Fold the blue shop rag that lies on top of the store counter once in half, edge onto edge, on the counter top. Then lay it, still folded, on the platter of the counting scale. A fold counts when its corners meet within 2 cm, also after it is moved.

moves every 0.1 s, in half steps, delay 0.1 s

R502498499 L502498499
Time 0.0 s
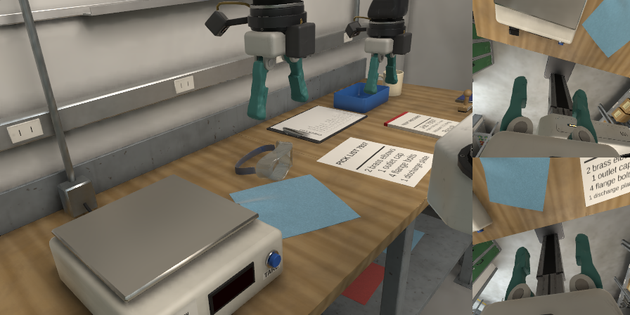C525 R571554447500600500572500570072e616450408 L513537376500600500572500570072e568447335

R498502501 L505504504
R491510505503502501500 L507514512503502501500
R478522514504506503500 L512530527506506503500
R462534522507510505500 L516546544510510506500
R450548529508514507500 L520562560511512508500
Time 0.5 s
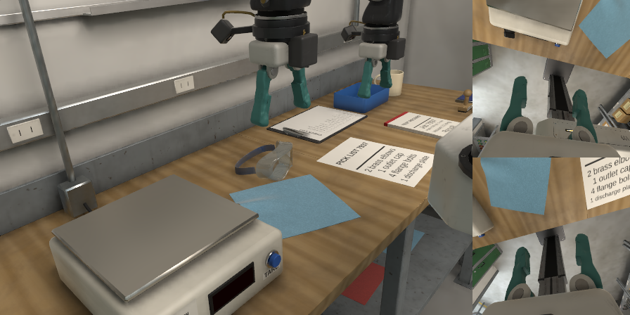C525 R568557449499600502573499568072e613451409 L514542380499600503573499568072e567447336

R439558534511514508500 L526576572514514509500
R434562537513516507500 L528582578516516510500
R432562538513516507500 L530584579516518510500
R433560540512516510500 L530582579516516510500
R433562540512516510500 L533582580516516510500
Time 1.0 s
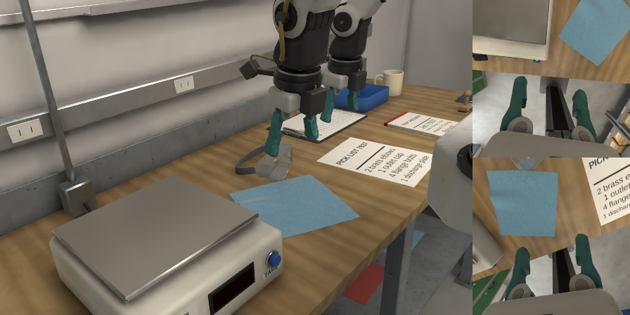C525 R552572459495599511582498557072e596461416 L520562399493599514582498557072e556450349

R435562539514516509500 L531584581516516510500
R434562537514516509500 L530584579516518510500
R432562538514516509500 L530582579517518511500
R432562538512516510500 L530582579517516511500
R434562537512516510500 L530584579516516510500
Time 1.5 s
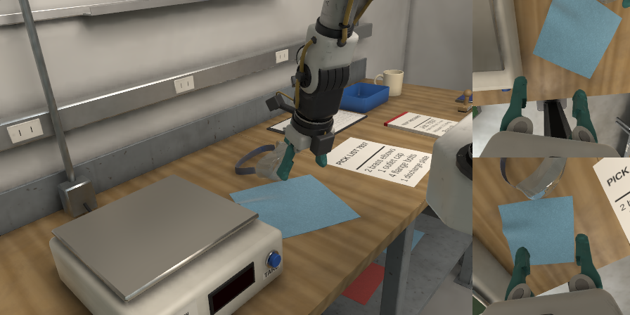C525 R534589469491597522589498545072e580479420 L528584420488595528590498545072e548462371

R437562535512516510500 L527582574516516510500
R445568529511514508500 L525584564515514508500
R458574522510510506500 L519586549513510507500
R473574514506506503500 L514584531507506505500
R488570507 L507576514504504503500
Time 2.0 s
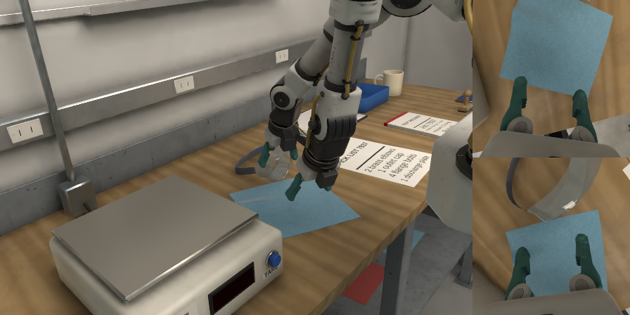C525 R520609477490594531594499534072e570507421 L534608437486590540594500534072e551486393

R496556502502502504500 L503558505
R501540497 L500540500
R501520497 L501522497
R501506497
R502500499
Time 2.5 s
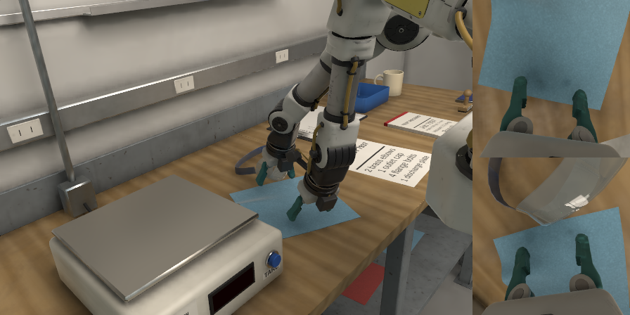C525 R519618478489594532594500533072e570516422 L534618437486590541594500533072e550495397

hold
hold
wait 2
R503496496
R503494496 L504496498
hold
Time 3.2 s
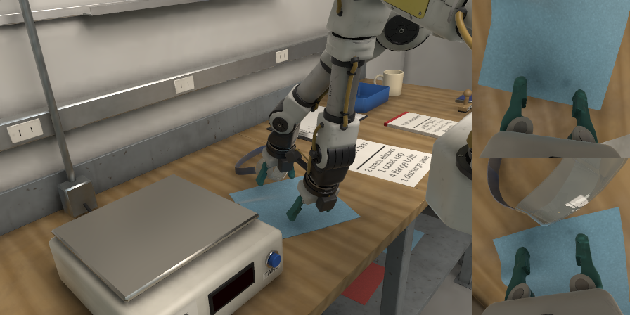C525 R520618478489594532594500533072e570516422 L534618437486590541594500533072e550495397

hold
hold
R503508501 L500508500
R502520504 L499520503
R503530505 L500530504
R501532506 L500532504
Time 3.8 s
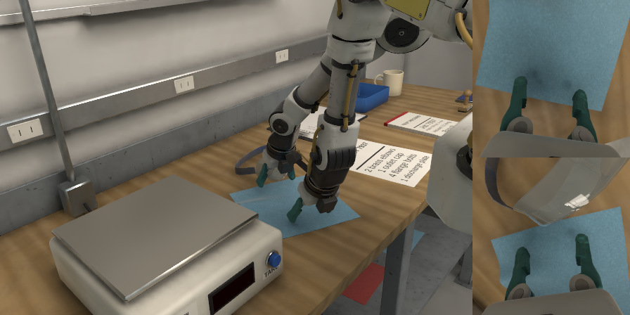C525 R520620478489594532594500533072e570518423 L534620437486590541594500533072e550497397

R502526504 L501526502
R503514501 L500514500
R504508498
L500508500500502500500
R504506498 L500506500
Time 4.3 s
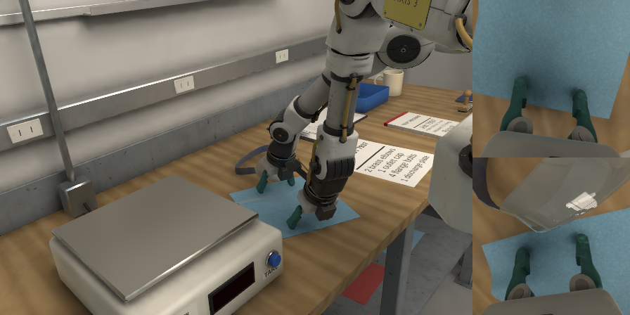C525 R520624479488594533594500533072e571524424 L534624438485590542594500533072e549502398

L502504499
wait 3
R504506498500500500460 L502504499500500500460
R504506498500500500490 L502504499500500500490
R504504498500500500490 L502504499500500500490
R504504498499500498490 L502502499500500500490
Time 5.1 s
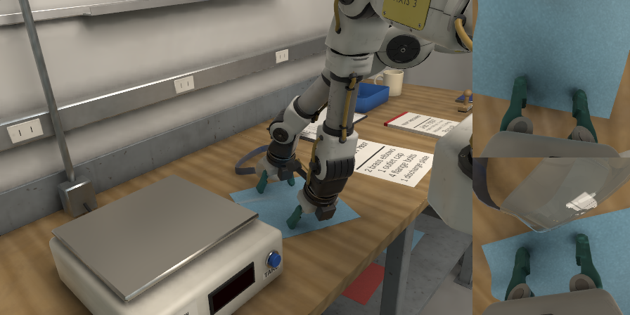C525 R520624479488594533594500533072e571524424 L534624438486590542595500532072e549502398

L502504499499500498490
R504506498499502498490 L499506498497500499490
R502506499500500500490 L499504498498500501490
R504504498500500500490 L502504499500500500490
L502506499500500500490
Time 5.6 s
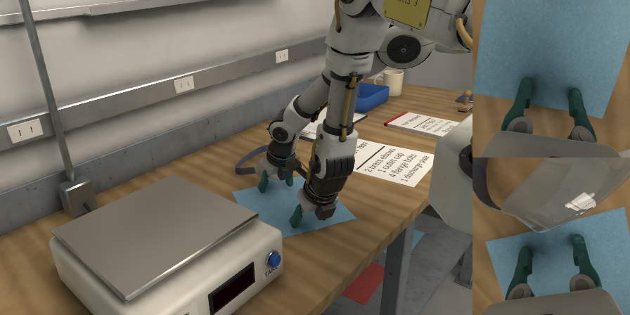C525 R520624479489594533595500533062e571524424 L534624438486590542595500532053e549501398

R502506499499500498490 L501504497500500500490
R502506499499500498490 L501504497500500500490
R502504499500500500490 L499504498499500498490
R502504499500500500490 L500504500497500499490
R502504499500500500490 L502504499498500501490
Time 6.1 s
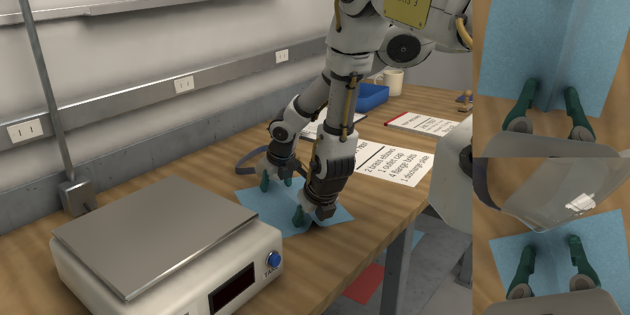C525 R520624479489594533595500533044e571524424 L534623438486590542595500532043e549501398

R504504498499500498490 L502504499500500500490
R504504498500500500490 L502504499500500500490
R504504498500500500490 L499504498500500500490
R503504496500500500490 L501504497500500500490
R503504496499500498490 L501504497500500500490
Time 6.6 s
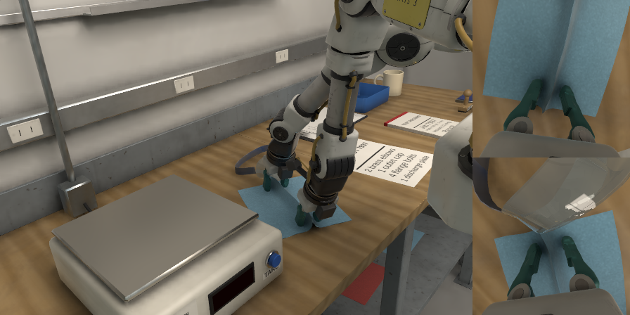C525 R520623479489594533595500533028e571523424 L534623438486590542595500532022e549501398

R503504496499500498490 L502504499500500500490
R504504498500500500490 L502502499500500500493
R504502498500500500493 L502502499500500500494
R504502498500500500493 L502502499500500500495
hold
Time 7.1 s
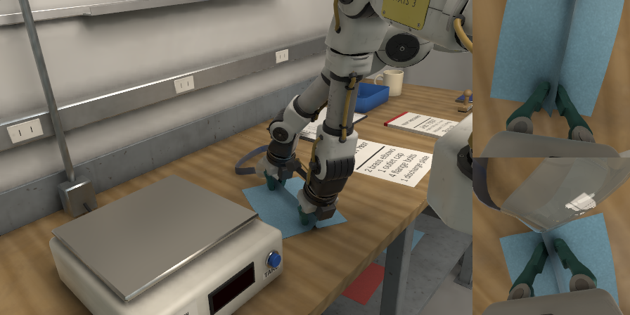C525 R520624479489594533595500533003e571524424 L534624438486590542595500533003e549502398

R502502499500500500495 L501502497
R502504499 L501504497
hold
hold
hold
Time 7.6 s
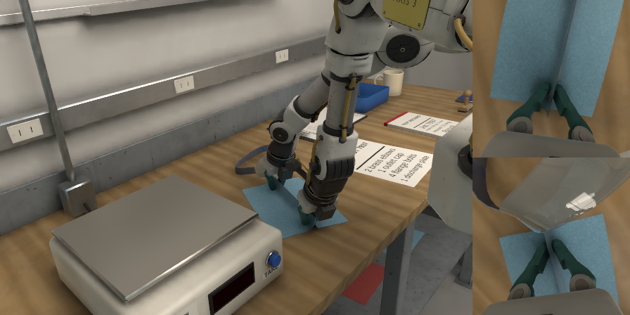C525 R520624479489594533595500533002e571524424 L534624438486589542595500533003e549502398

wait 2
Le481504494
Le465506489
Le456506485
Le458508484
R503502496 Le456506480
R503492494 L503492496
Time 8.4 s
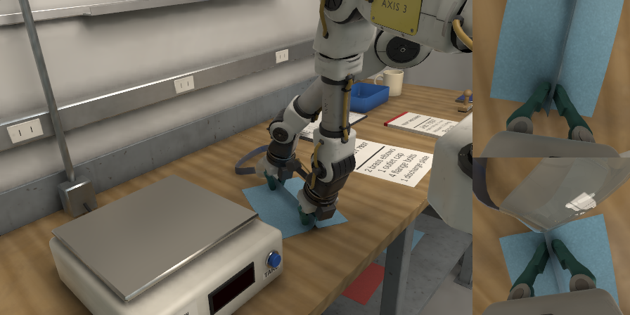C525 R520624479489594533595500533002e571524424 L534624438485590542595500533003e542502395

R503478492500498500500 L505478493497498499500
R503450485500496500500 L510452488500496500500
R506426477500494500500 L512428480500496500500
R505416466500492500500 L515416472500492500500e515422476
R499418455499486498500 L518420466500486500500e524424476
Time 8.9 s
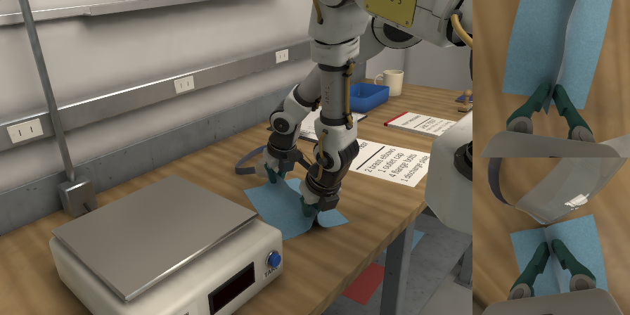C525 R520613476487594532593500536002e569508420 L535613436485590541594500535002e541489391

R491430439499478498500 L521432453500478500500e531432477
R486442422499470498500 L524444442498470501500e537440480
R483458407500464500500 L526458434498464501500e539454484
R482470401500462500500 L528472433498462501500e527468488
R492490416496466502500 L534492448499464503500e518492500
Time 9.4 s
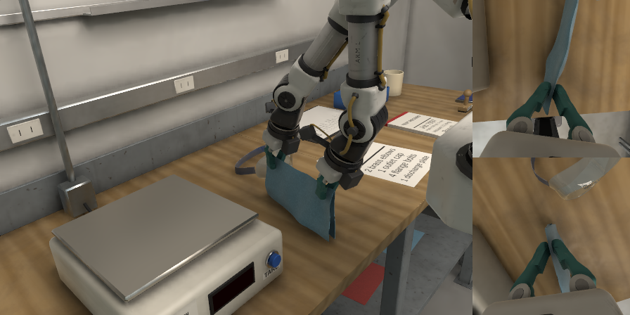C525 R517600460482594529585500553002e571493413 L540599424477590537585500553002e548477386

R504510444496472505500 L538510469496472505500e517514516
R523532488491484509500 L543532500491482509500e533536537
R541548522488492511500 L549546529489492513500
R549554542487498514500 L552554543487496514500
R552556547487498514500 L554556546487500514500
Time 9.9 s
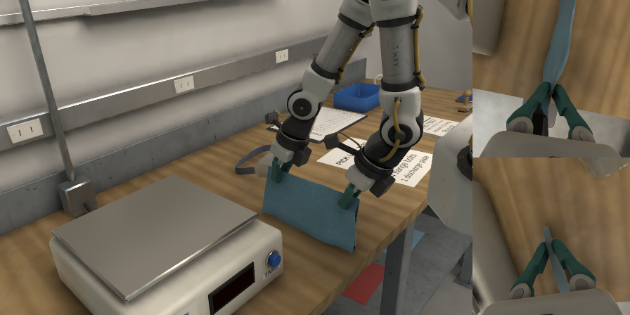C525 R520604450472594520572507569002e573490418 L549604420465590527572507569002e555481392

R549554542487500514500 L548554540488500511500
R542550537489500513500 L541550535491500509500
R536546533489500510500 L536546531493500508500
R530542527493500508500 L532542526493500508500
R524532519495500507500 L523532517495500507500
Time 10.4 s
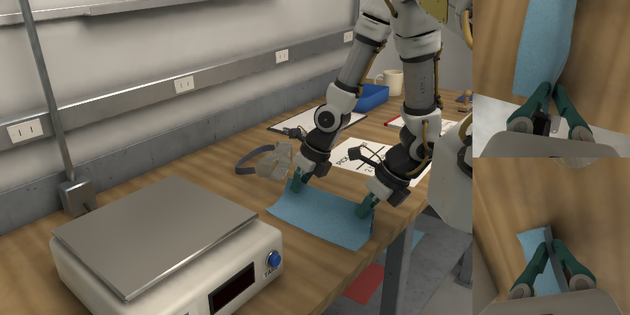C525 R531618461462592510570521568002e585500442 L561618430456588518570521568002e566498400

R517522511496500505523 L515520510497500504523
L506508503
R502502499 L502502499500500500500
hold
hold
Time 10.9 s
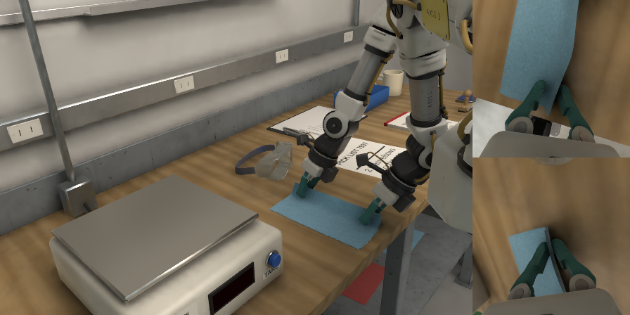C525 R535623464459591508570526567014e591506449 L564623433453587515569526567025e569505402

R503500501
hold
hold
R507492505 L505492506
R515480512500500500540 L513482511500500500540
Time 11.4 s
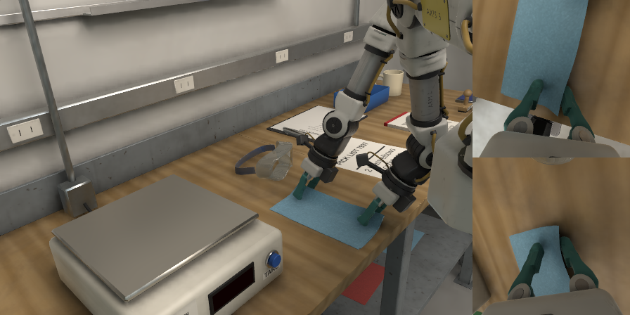C525 R535623464459591507570526567025e591506449 L564623433453587515569526567025e569505402

R523464522500500500540 L520468517502496499540
R531454529501500497540 L522460516505492497540
R536450535499498494540 L516466510511484494540
R538452539499498489535 L508476503513474491530
R537456544498498488500 L503486496516468487500
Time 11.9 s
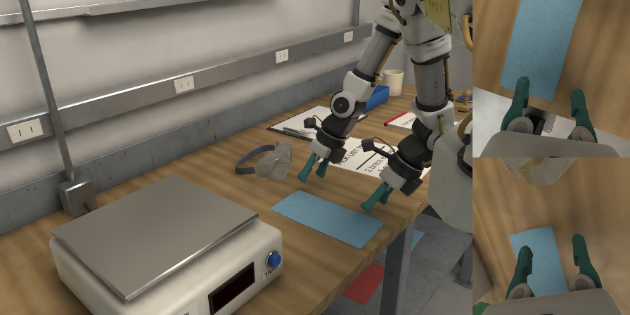C525 R542613472461592507570524567065e597498452 L569615437454587516564521574066e569501401

R537458544498500488500 L499488494518466486500
R536460542498500488500 L499492489519466488500
R538458541498498488500 L499492489519466488500
R538458541497498486500 L499492489519466488500
R539458540497498486500 L497490490519466488500
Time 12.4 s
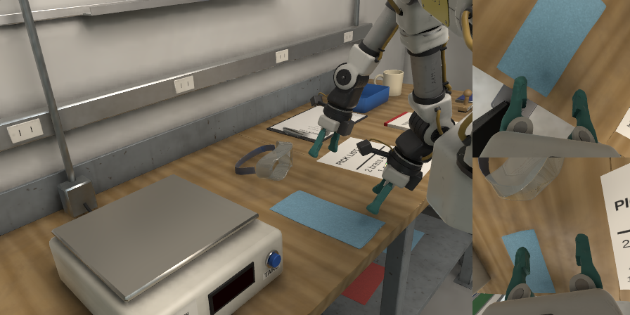C525 R552602484473596504572517568072e606490454 L569613436460590517538500593072e567496400

R544462533500498487500 L496494488518466486500
R554468521500498487500 L493498488518466486500
R565474507498500488500 L492502484518464486500
R573480493498500488500 L488504481519464488500
R578482489499498489500 L487506480519466488500
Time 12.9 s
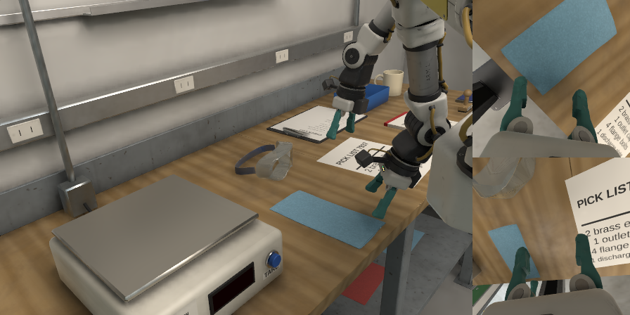C525 R567594489484599503572510568072e612482452 L567613433465592519506482598072e565493399

R577482487499498489500 L487506480519466488500
R577482487498498488500 L487506480518466486500
R577482487498500488500 L488508481518466486500
R578482486498498488500 L488508481519464488500
R578482486497498490500 L488508481519464488500
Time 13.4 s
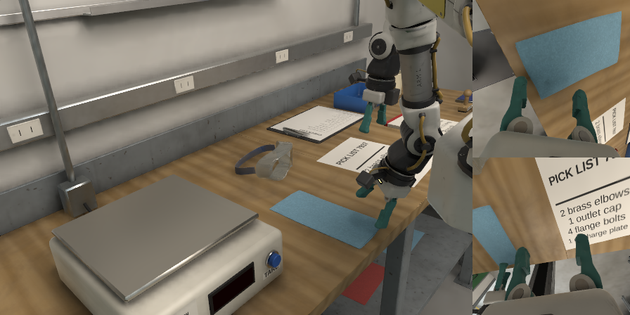C525 R585590487492600502572505569072e617476450 L564615429469592523478469592072e562493398

R573484489497498490500 L490508481519466488500
R567486490497500490500 L492510480518466486500
R547490491498500492500 L502516478518466486500
R526492493500500496500 L508522477519466488500
R512494496 L514522479515472490500
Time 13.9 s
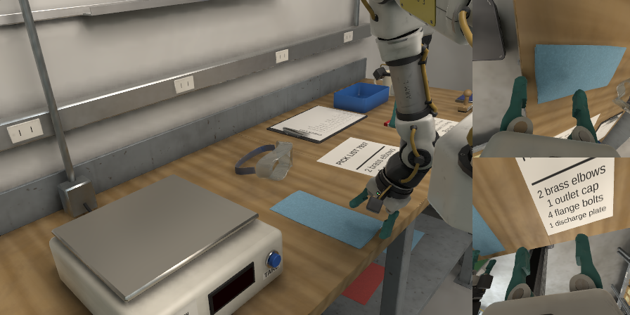C525 R601587485499600500572501570072e623470447 L563618425471591528448460575072e556496398

L511518483511480492500
L509510491
L503502494502496499500
L501498497
hold
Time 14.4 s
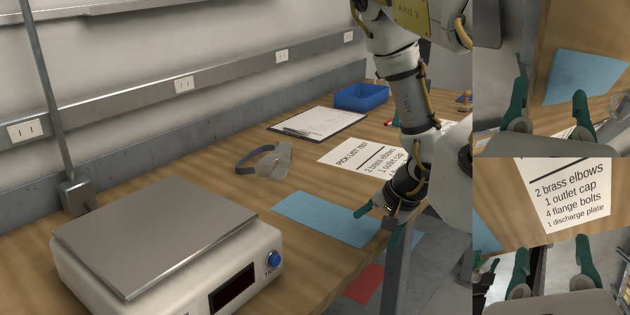C525 R602587485500600500572500570072e624470447 L565621422471591531437458565072e553501399

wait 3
R497498495 L498498496
hold
L498500496
hold
hold
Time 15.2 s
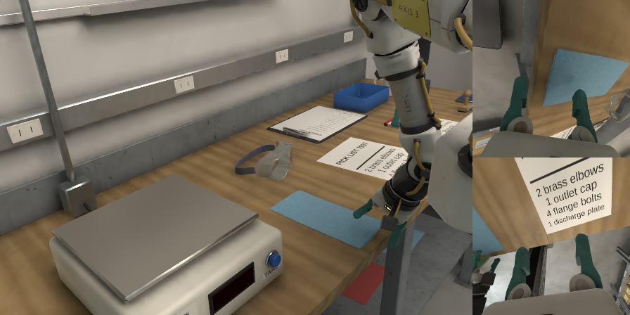C525 R601587485500600500572500570072e624470447 L565622422471591531437458565072e553501399

hold
L503510496
L506522495
L508530494
L508532494
L504526495
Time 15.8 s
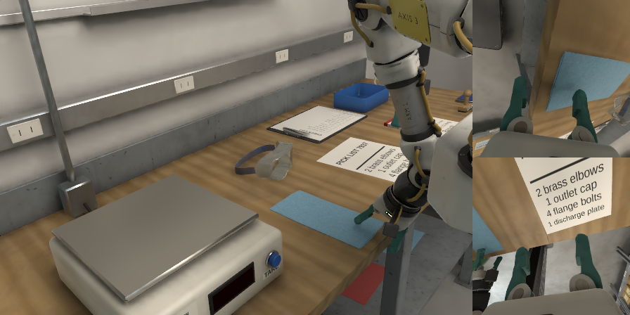C525 R601587485500600500572500570072e624470446 L566626422471591531437458565072e554507400

L503516496
L501508497
L502506495
L508506489e505504502
L517506480e513504502
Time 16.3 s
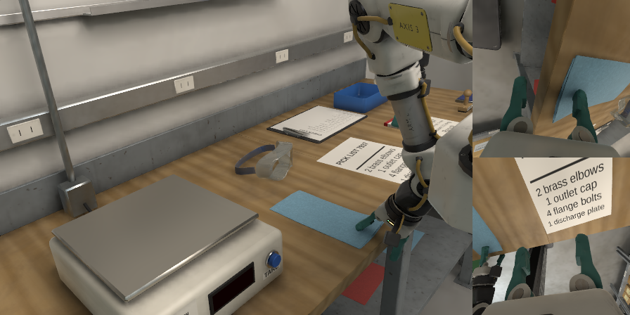C525 R601587484500600500572500570072e624470447 L566629421470590532437456565072e555509401

L530506466
L537504458
L534504462
L524506469
L515506481
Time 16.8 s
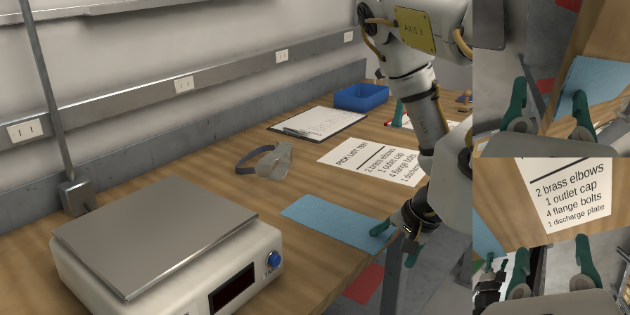C525 R602587485500600500572500570072e624470446 L573629415470590532438456565072e559510401

hold
hold
hold
R501498497
L502502495499500498500
L499500498504500503500
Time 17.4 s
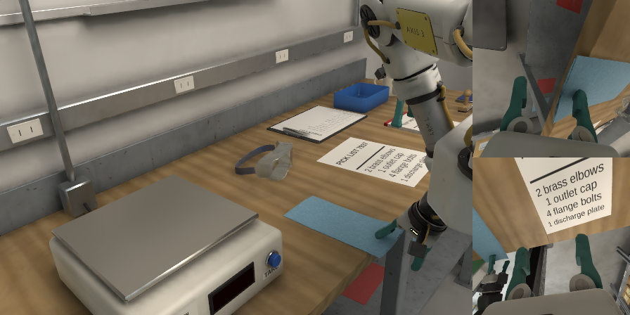C525 R601587485500600500572500570072e624470446 L574629414470590532438456564072e559511401

L493492504510500511500
L489484508518500518500
L486478512523500522500
L486476512526500523500
L489480510519500519500e513510502
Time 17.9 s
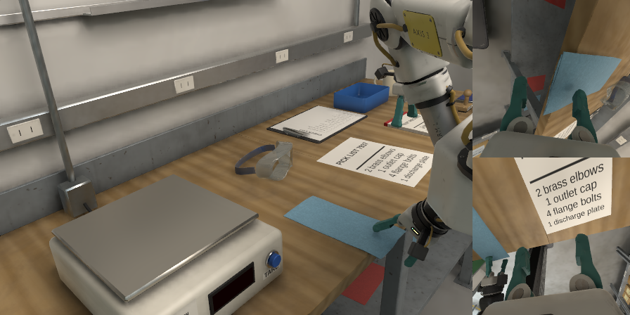C525 R601587485500600500572500570072e624470446 L571625416457578545446438556072e564513402

L493490504e488518499
L496498500504500503500e468516499
L497498499504500503460e471516497
L496492502507500505460e490512498
L498492501508500507460
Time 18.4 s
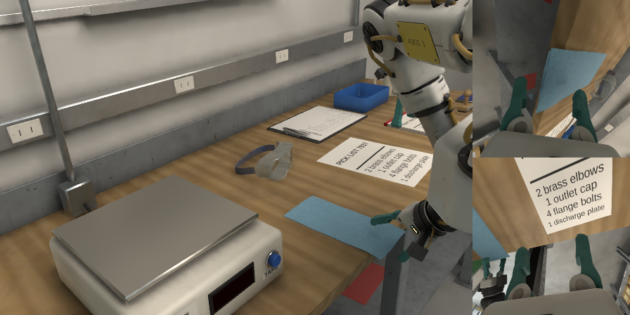C525 R601587485500600500572500570072e624470447 L570624417453573549449432553072e560516402

hold
L499498498501500502460
L499498498500500500467
hold
hold
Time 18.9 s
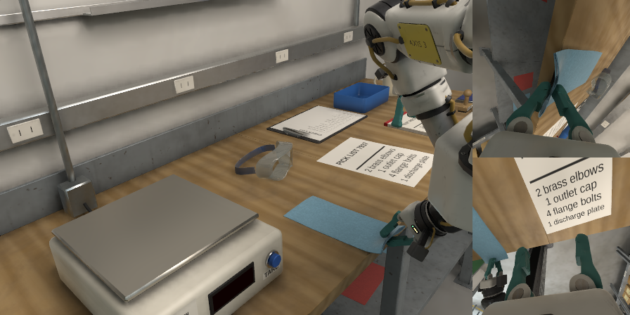C525 R601587485500600500572500570072e624470447 L570623418451571551451429551003e561517402

hold
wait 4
L496490500499500498500
L491480505496500497500
L486464512492500493500
L481448519490500489500
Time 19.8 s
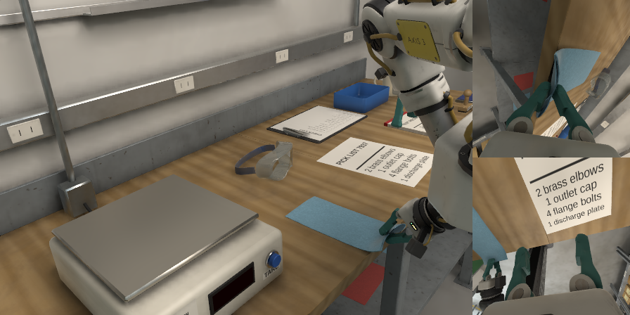C525 R601587485500600500572500570072e624470447 L569621419452572550450431552003e558511401

L473430526489500488500
L468420530487500489500
L462412536487500489500
L459410538490500489500
L456406541490500489500
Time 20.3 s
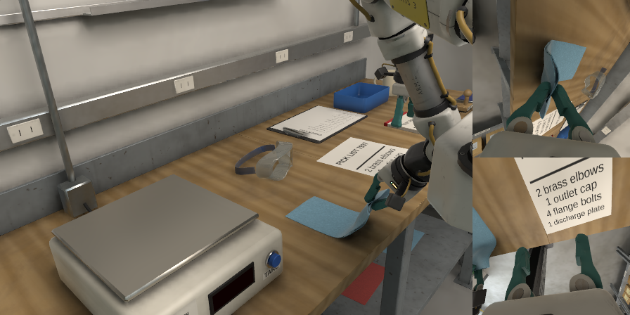C525 R601587485500600500572500570072e624470447 L562604426460581543444441558003e549492395

L455406544491500491500
L454402547492500493500
L453404545492500493500
L452404541494500492500
L449408536494500492500
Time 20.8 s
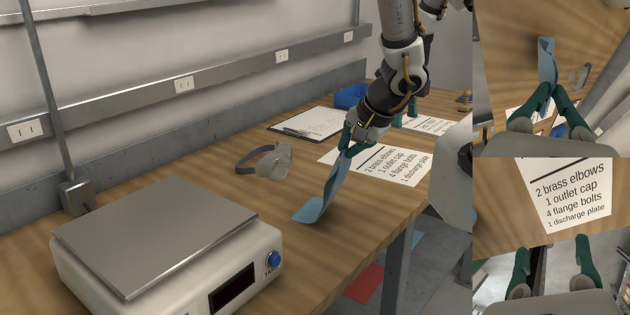C525 R601587485500600500572500570072e624470447 L551580437466587536440450563003e546470380

L441410526495498496500
L432414513496498497500
L423420500498498501500
L415424493501498502500
L410424488502498504500
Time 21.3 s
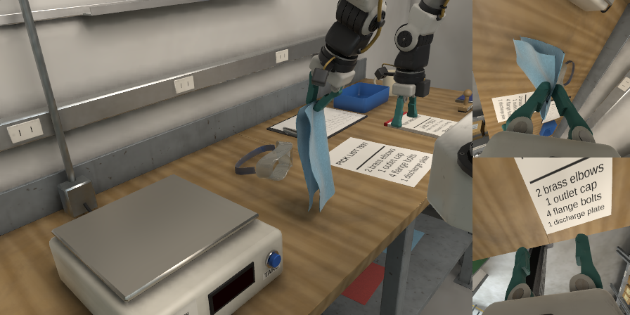C525 R601587485500600500572500570072e624470447 L533556443469589533437454563003e542460363

L410424488502498504500
L411428486502498504500
L407432486504498503500
L404446485504498503500
L398458486502500504500
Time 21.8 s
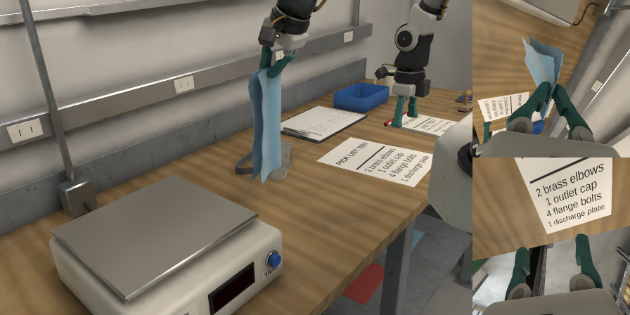C525 R601587485500600500572500570072e624470447 L510537441466587535437451561003e539457353

L393476486502500504500
L388488484505500504500
L385496483505500504500
L385498484505500504500
L385500484505500504500
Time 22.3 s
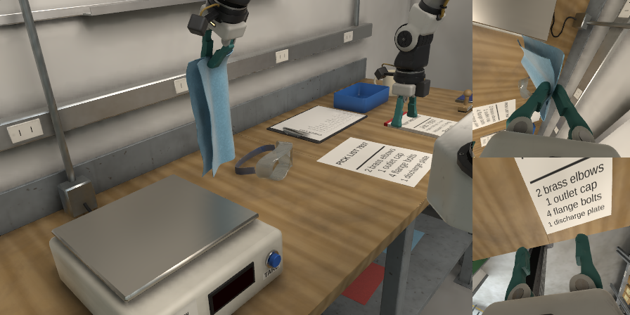C525 R601587485500600500572500570072e624470447 L481533438464586537439449560003e527464350

L385500483505498504500
L386498485505498506500
L387498487505500506500
L384498486
L389498486503500505500
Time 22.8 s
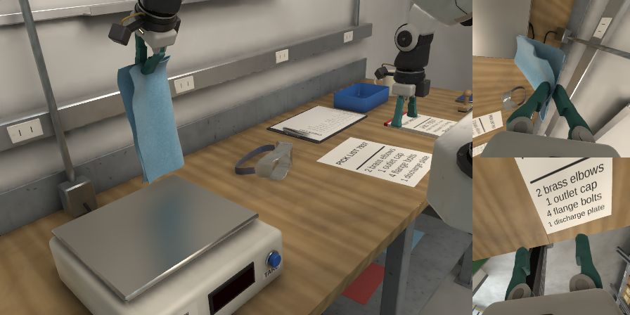C525 R601587485500600500572500570072e624470447 L451533435461583540440445558003e514478350

L400500487504500507500
L416500490
L440500493
L464500496502498504500
L486498498
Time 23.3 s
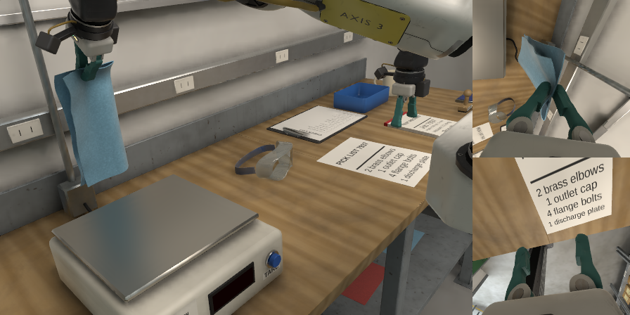C525 R601587484500600500572500570072e624470447 L430533432459582541442442557003e509492356

L499496498501500502500
hold
L504498500
hold
hold
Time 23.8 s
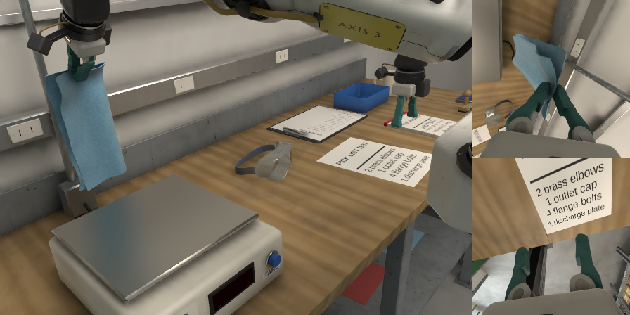C525 R601587484500600500572500570072e624470447 L428533432458581541442441557003e509494358

hold
hold
hold
hold
L508506494
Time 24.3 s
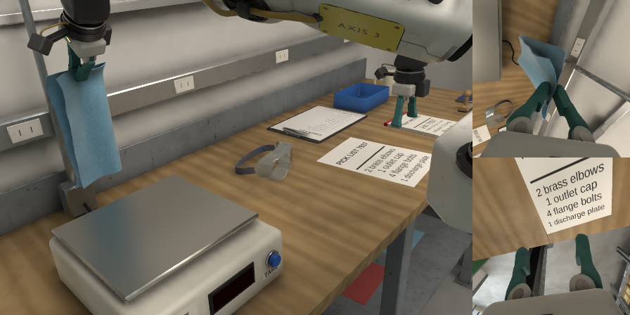C525 R601587484500600500572500570072e624470447 L428533432458581541442441557003e509494358

L514518488
L524536481
L533552473500502500500
L540562465
L545566461e504474460
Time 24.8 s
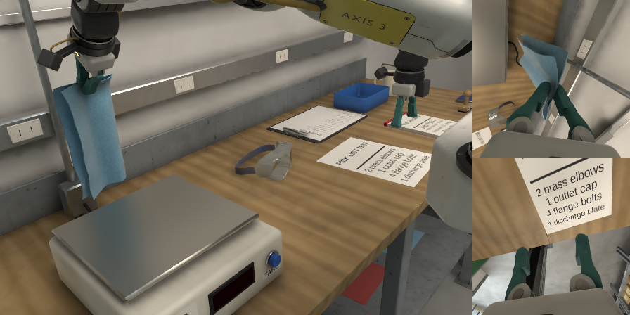C525 R601587485500600500572500570072e624470447 L432540429458581541442441557003e508490351

L547564457499502498500e507474467
L552564452498502496500e509474470
L553562450
L554562447498500496500
L554564447495500496500
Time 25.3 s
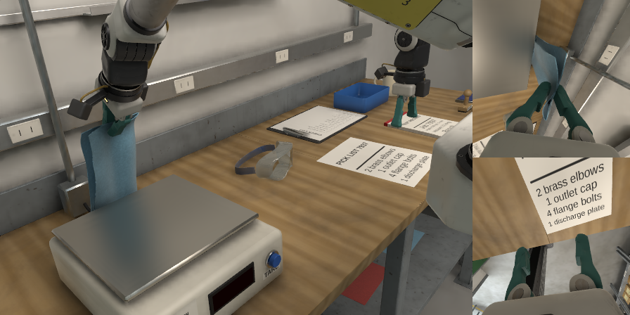C525 R601587484500600500572500570072e624470446 L445559417460581541442442558003e511481340

L553564450
L551568451496500497500
L550570453498500496500
L548570454498500496500
L548566454496500497500
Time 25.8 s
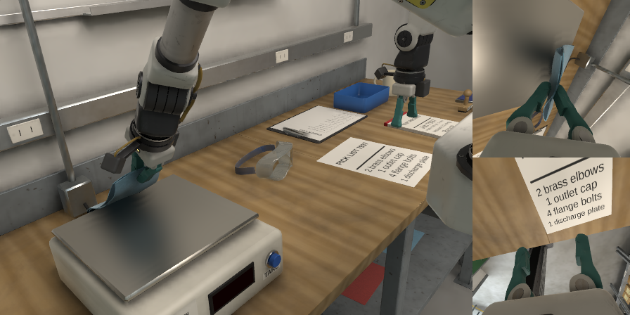C525 R601587484500600500572500570072e624470446 L457577404462584540441445559003e515476346

L547554455496500497500e529494582
L543540457e524500558
L540530456e516502535
L537520458e514500527
L534514462e509498518
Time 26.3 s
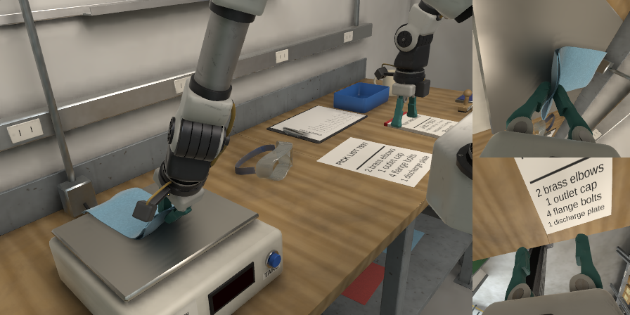C525 R601587485500600500572500570072e624470446 L467588395463585539440447560003e521475360

L532514467e507500512
L525512475e505502509
L518506482498500501515e503502505
L509502491
L504500495
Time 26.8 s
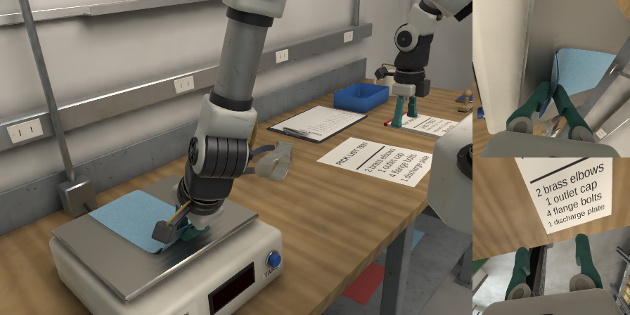C525 R601587485500600500572500570072e624470447 L474591388463585538440447560003e523475363

hold
hold
hold
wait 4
L504498498
L504500500
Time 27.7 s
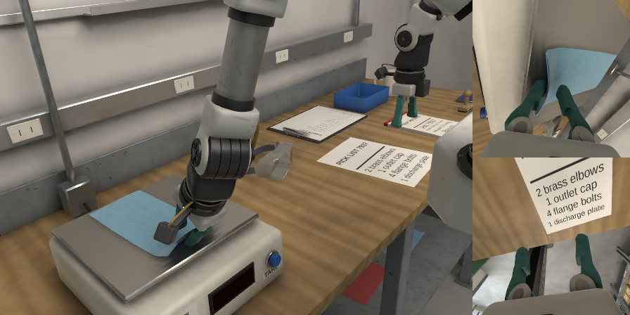C525 R601587485500600500572500570072e624470447 L474591387463585538440447560018e523474363

hold
L502498499
hold
L501498497
hold
L504496495499500498500
L509488491497500495500
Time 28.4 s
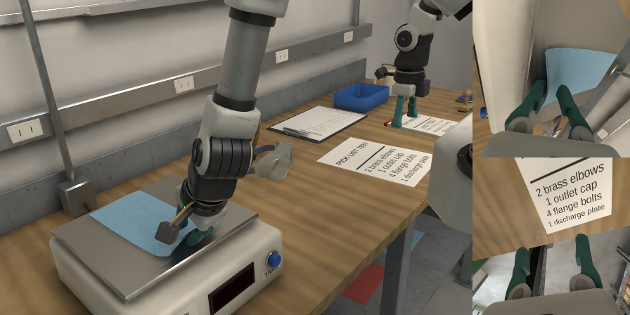C525 R601587484500600500572500570072e624470447 L475591388463585538440447560018e523474363

L515472485493500490540
L521454484487500484540
L523452483484500483540
L507450487488500490540
L495452494493500495540
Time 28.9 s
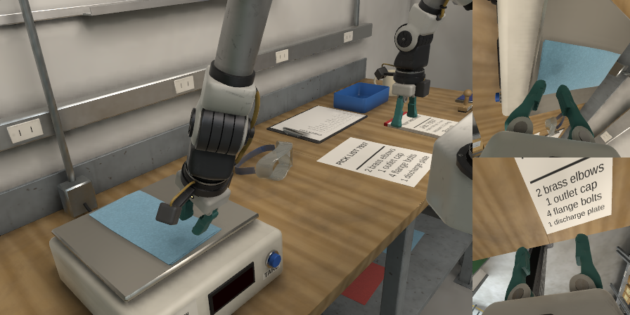C525 R601587485500600500572500570072e624470447 L479584385472591531436458564018e524467350

L494454497495500496538
L499458498495500494500
L503460501494500492500
L503442501490500489500
L501418502485500485500
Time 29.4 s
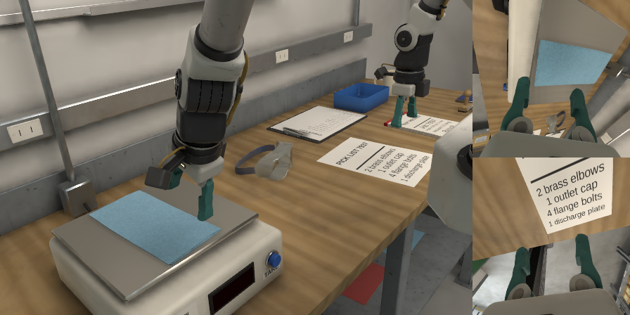C525 R601587484500600500572500570072e624470447 L478572384477594524433467567072e522467325

L500416500487500484500
L503438501491500487500
L502468499495500494500
hold
L500496500
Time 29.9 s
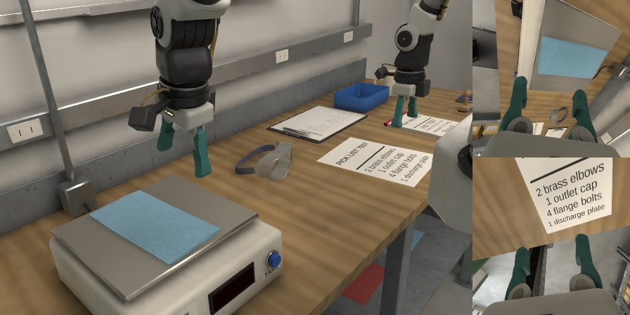C525 R601587484500600500572500570072e624470447 L478557384486598515431479569072e525465322

hold
hold
hold
hold
hold
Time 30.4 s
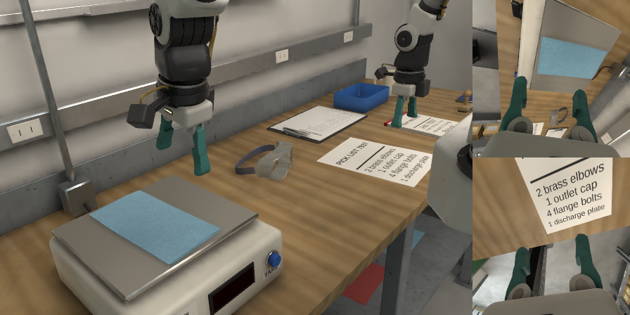C525 R601587484500600500572500570072e624470447 L478557384486598515431479569072e525465322

hold
hold
hold
hold
hold
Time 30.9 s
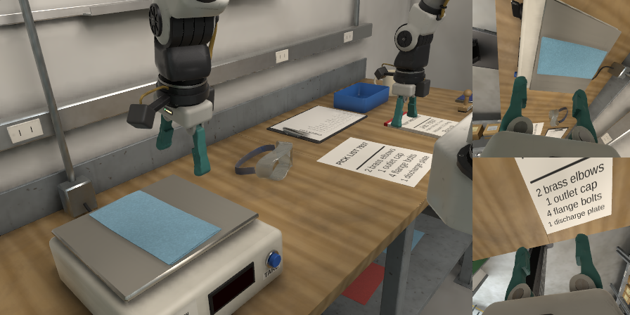C525 R601587484500600500572500570072e624470447 L478557385486598515431479569072e525465322

done
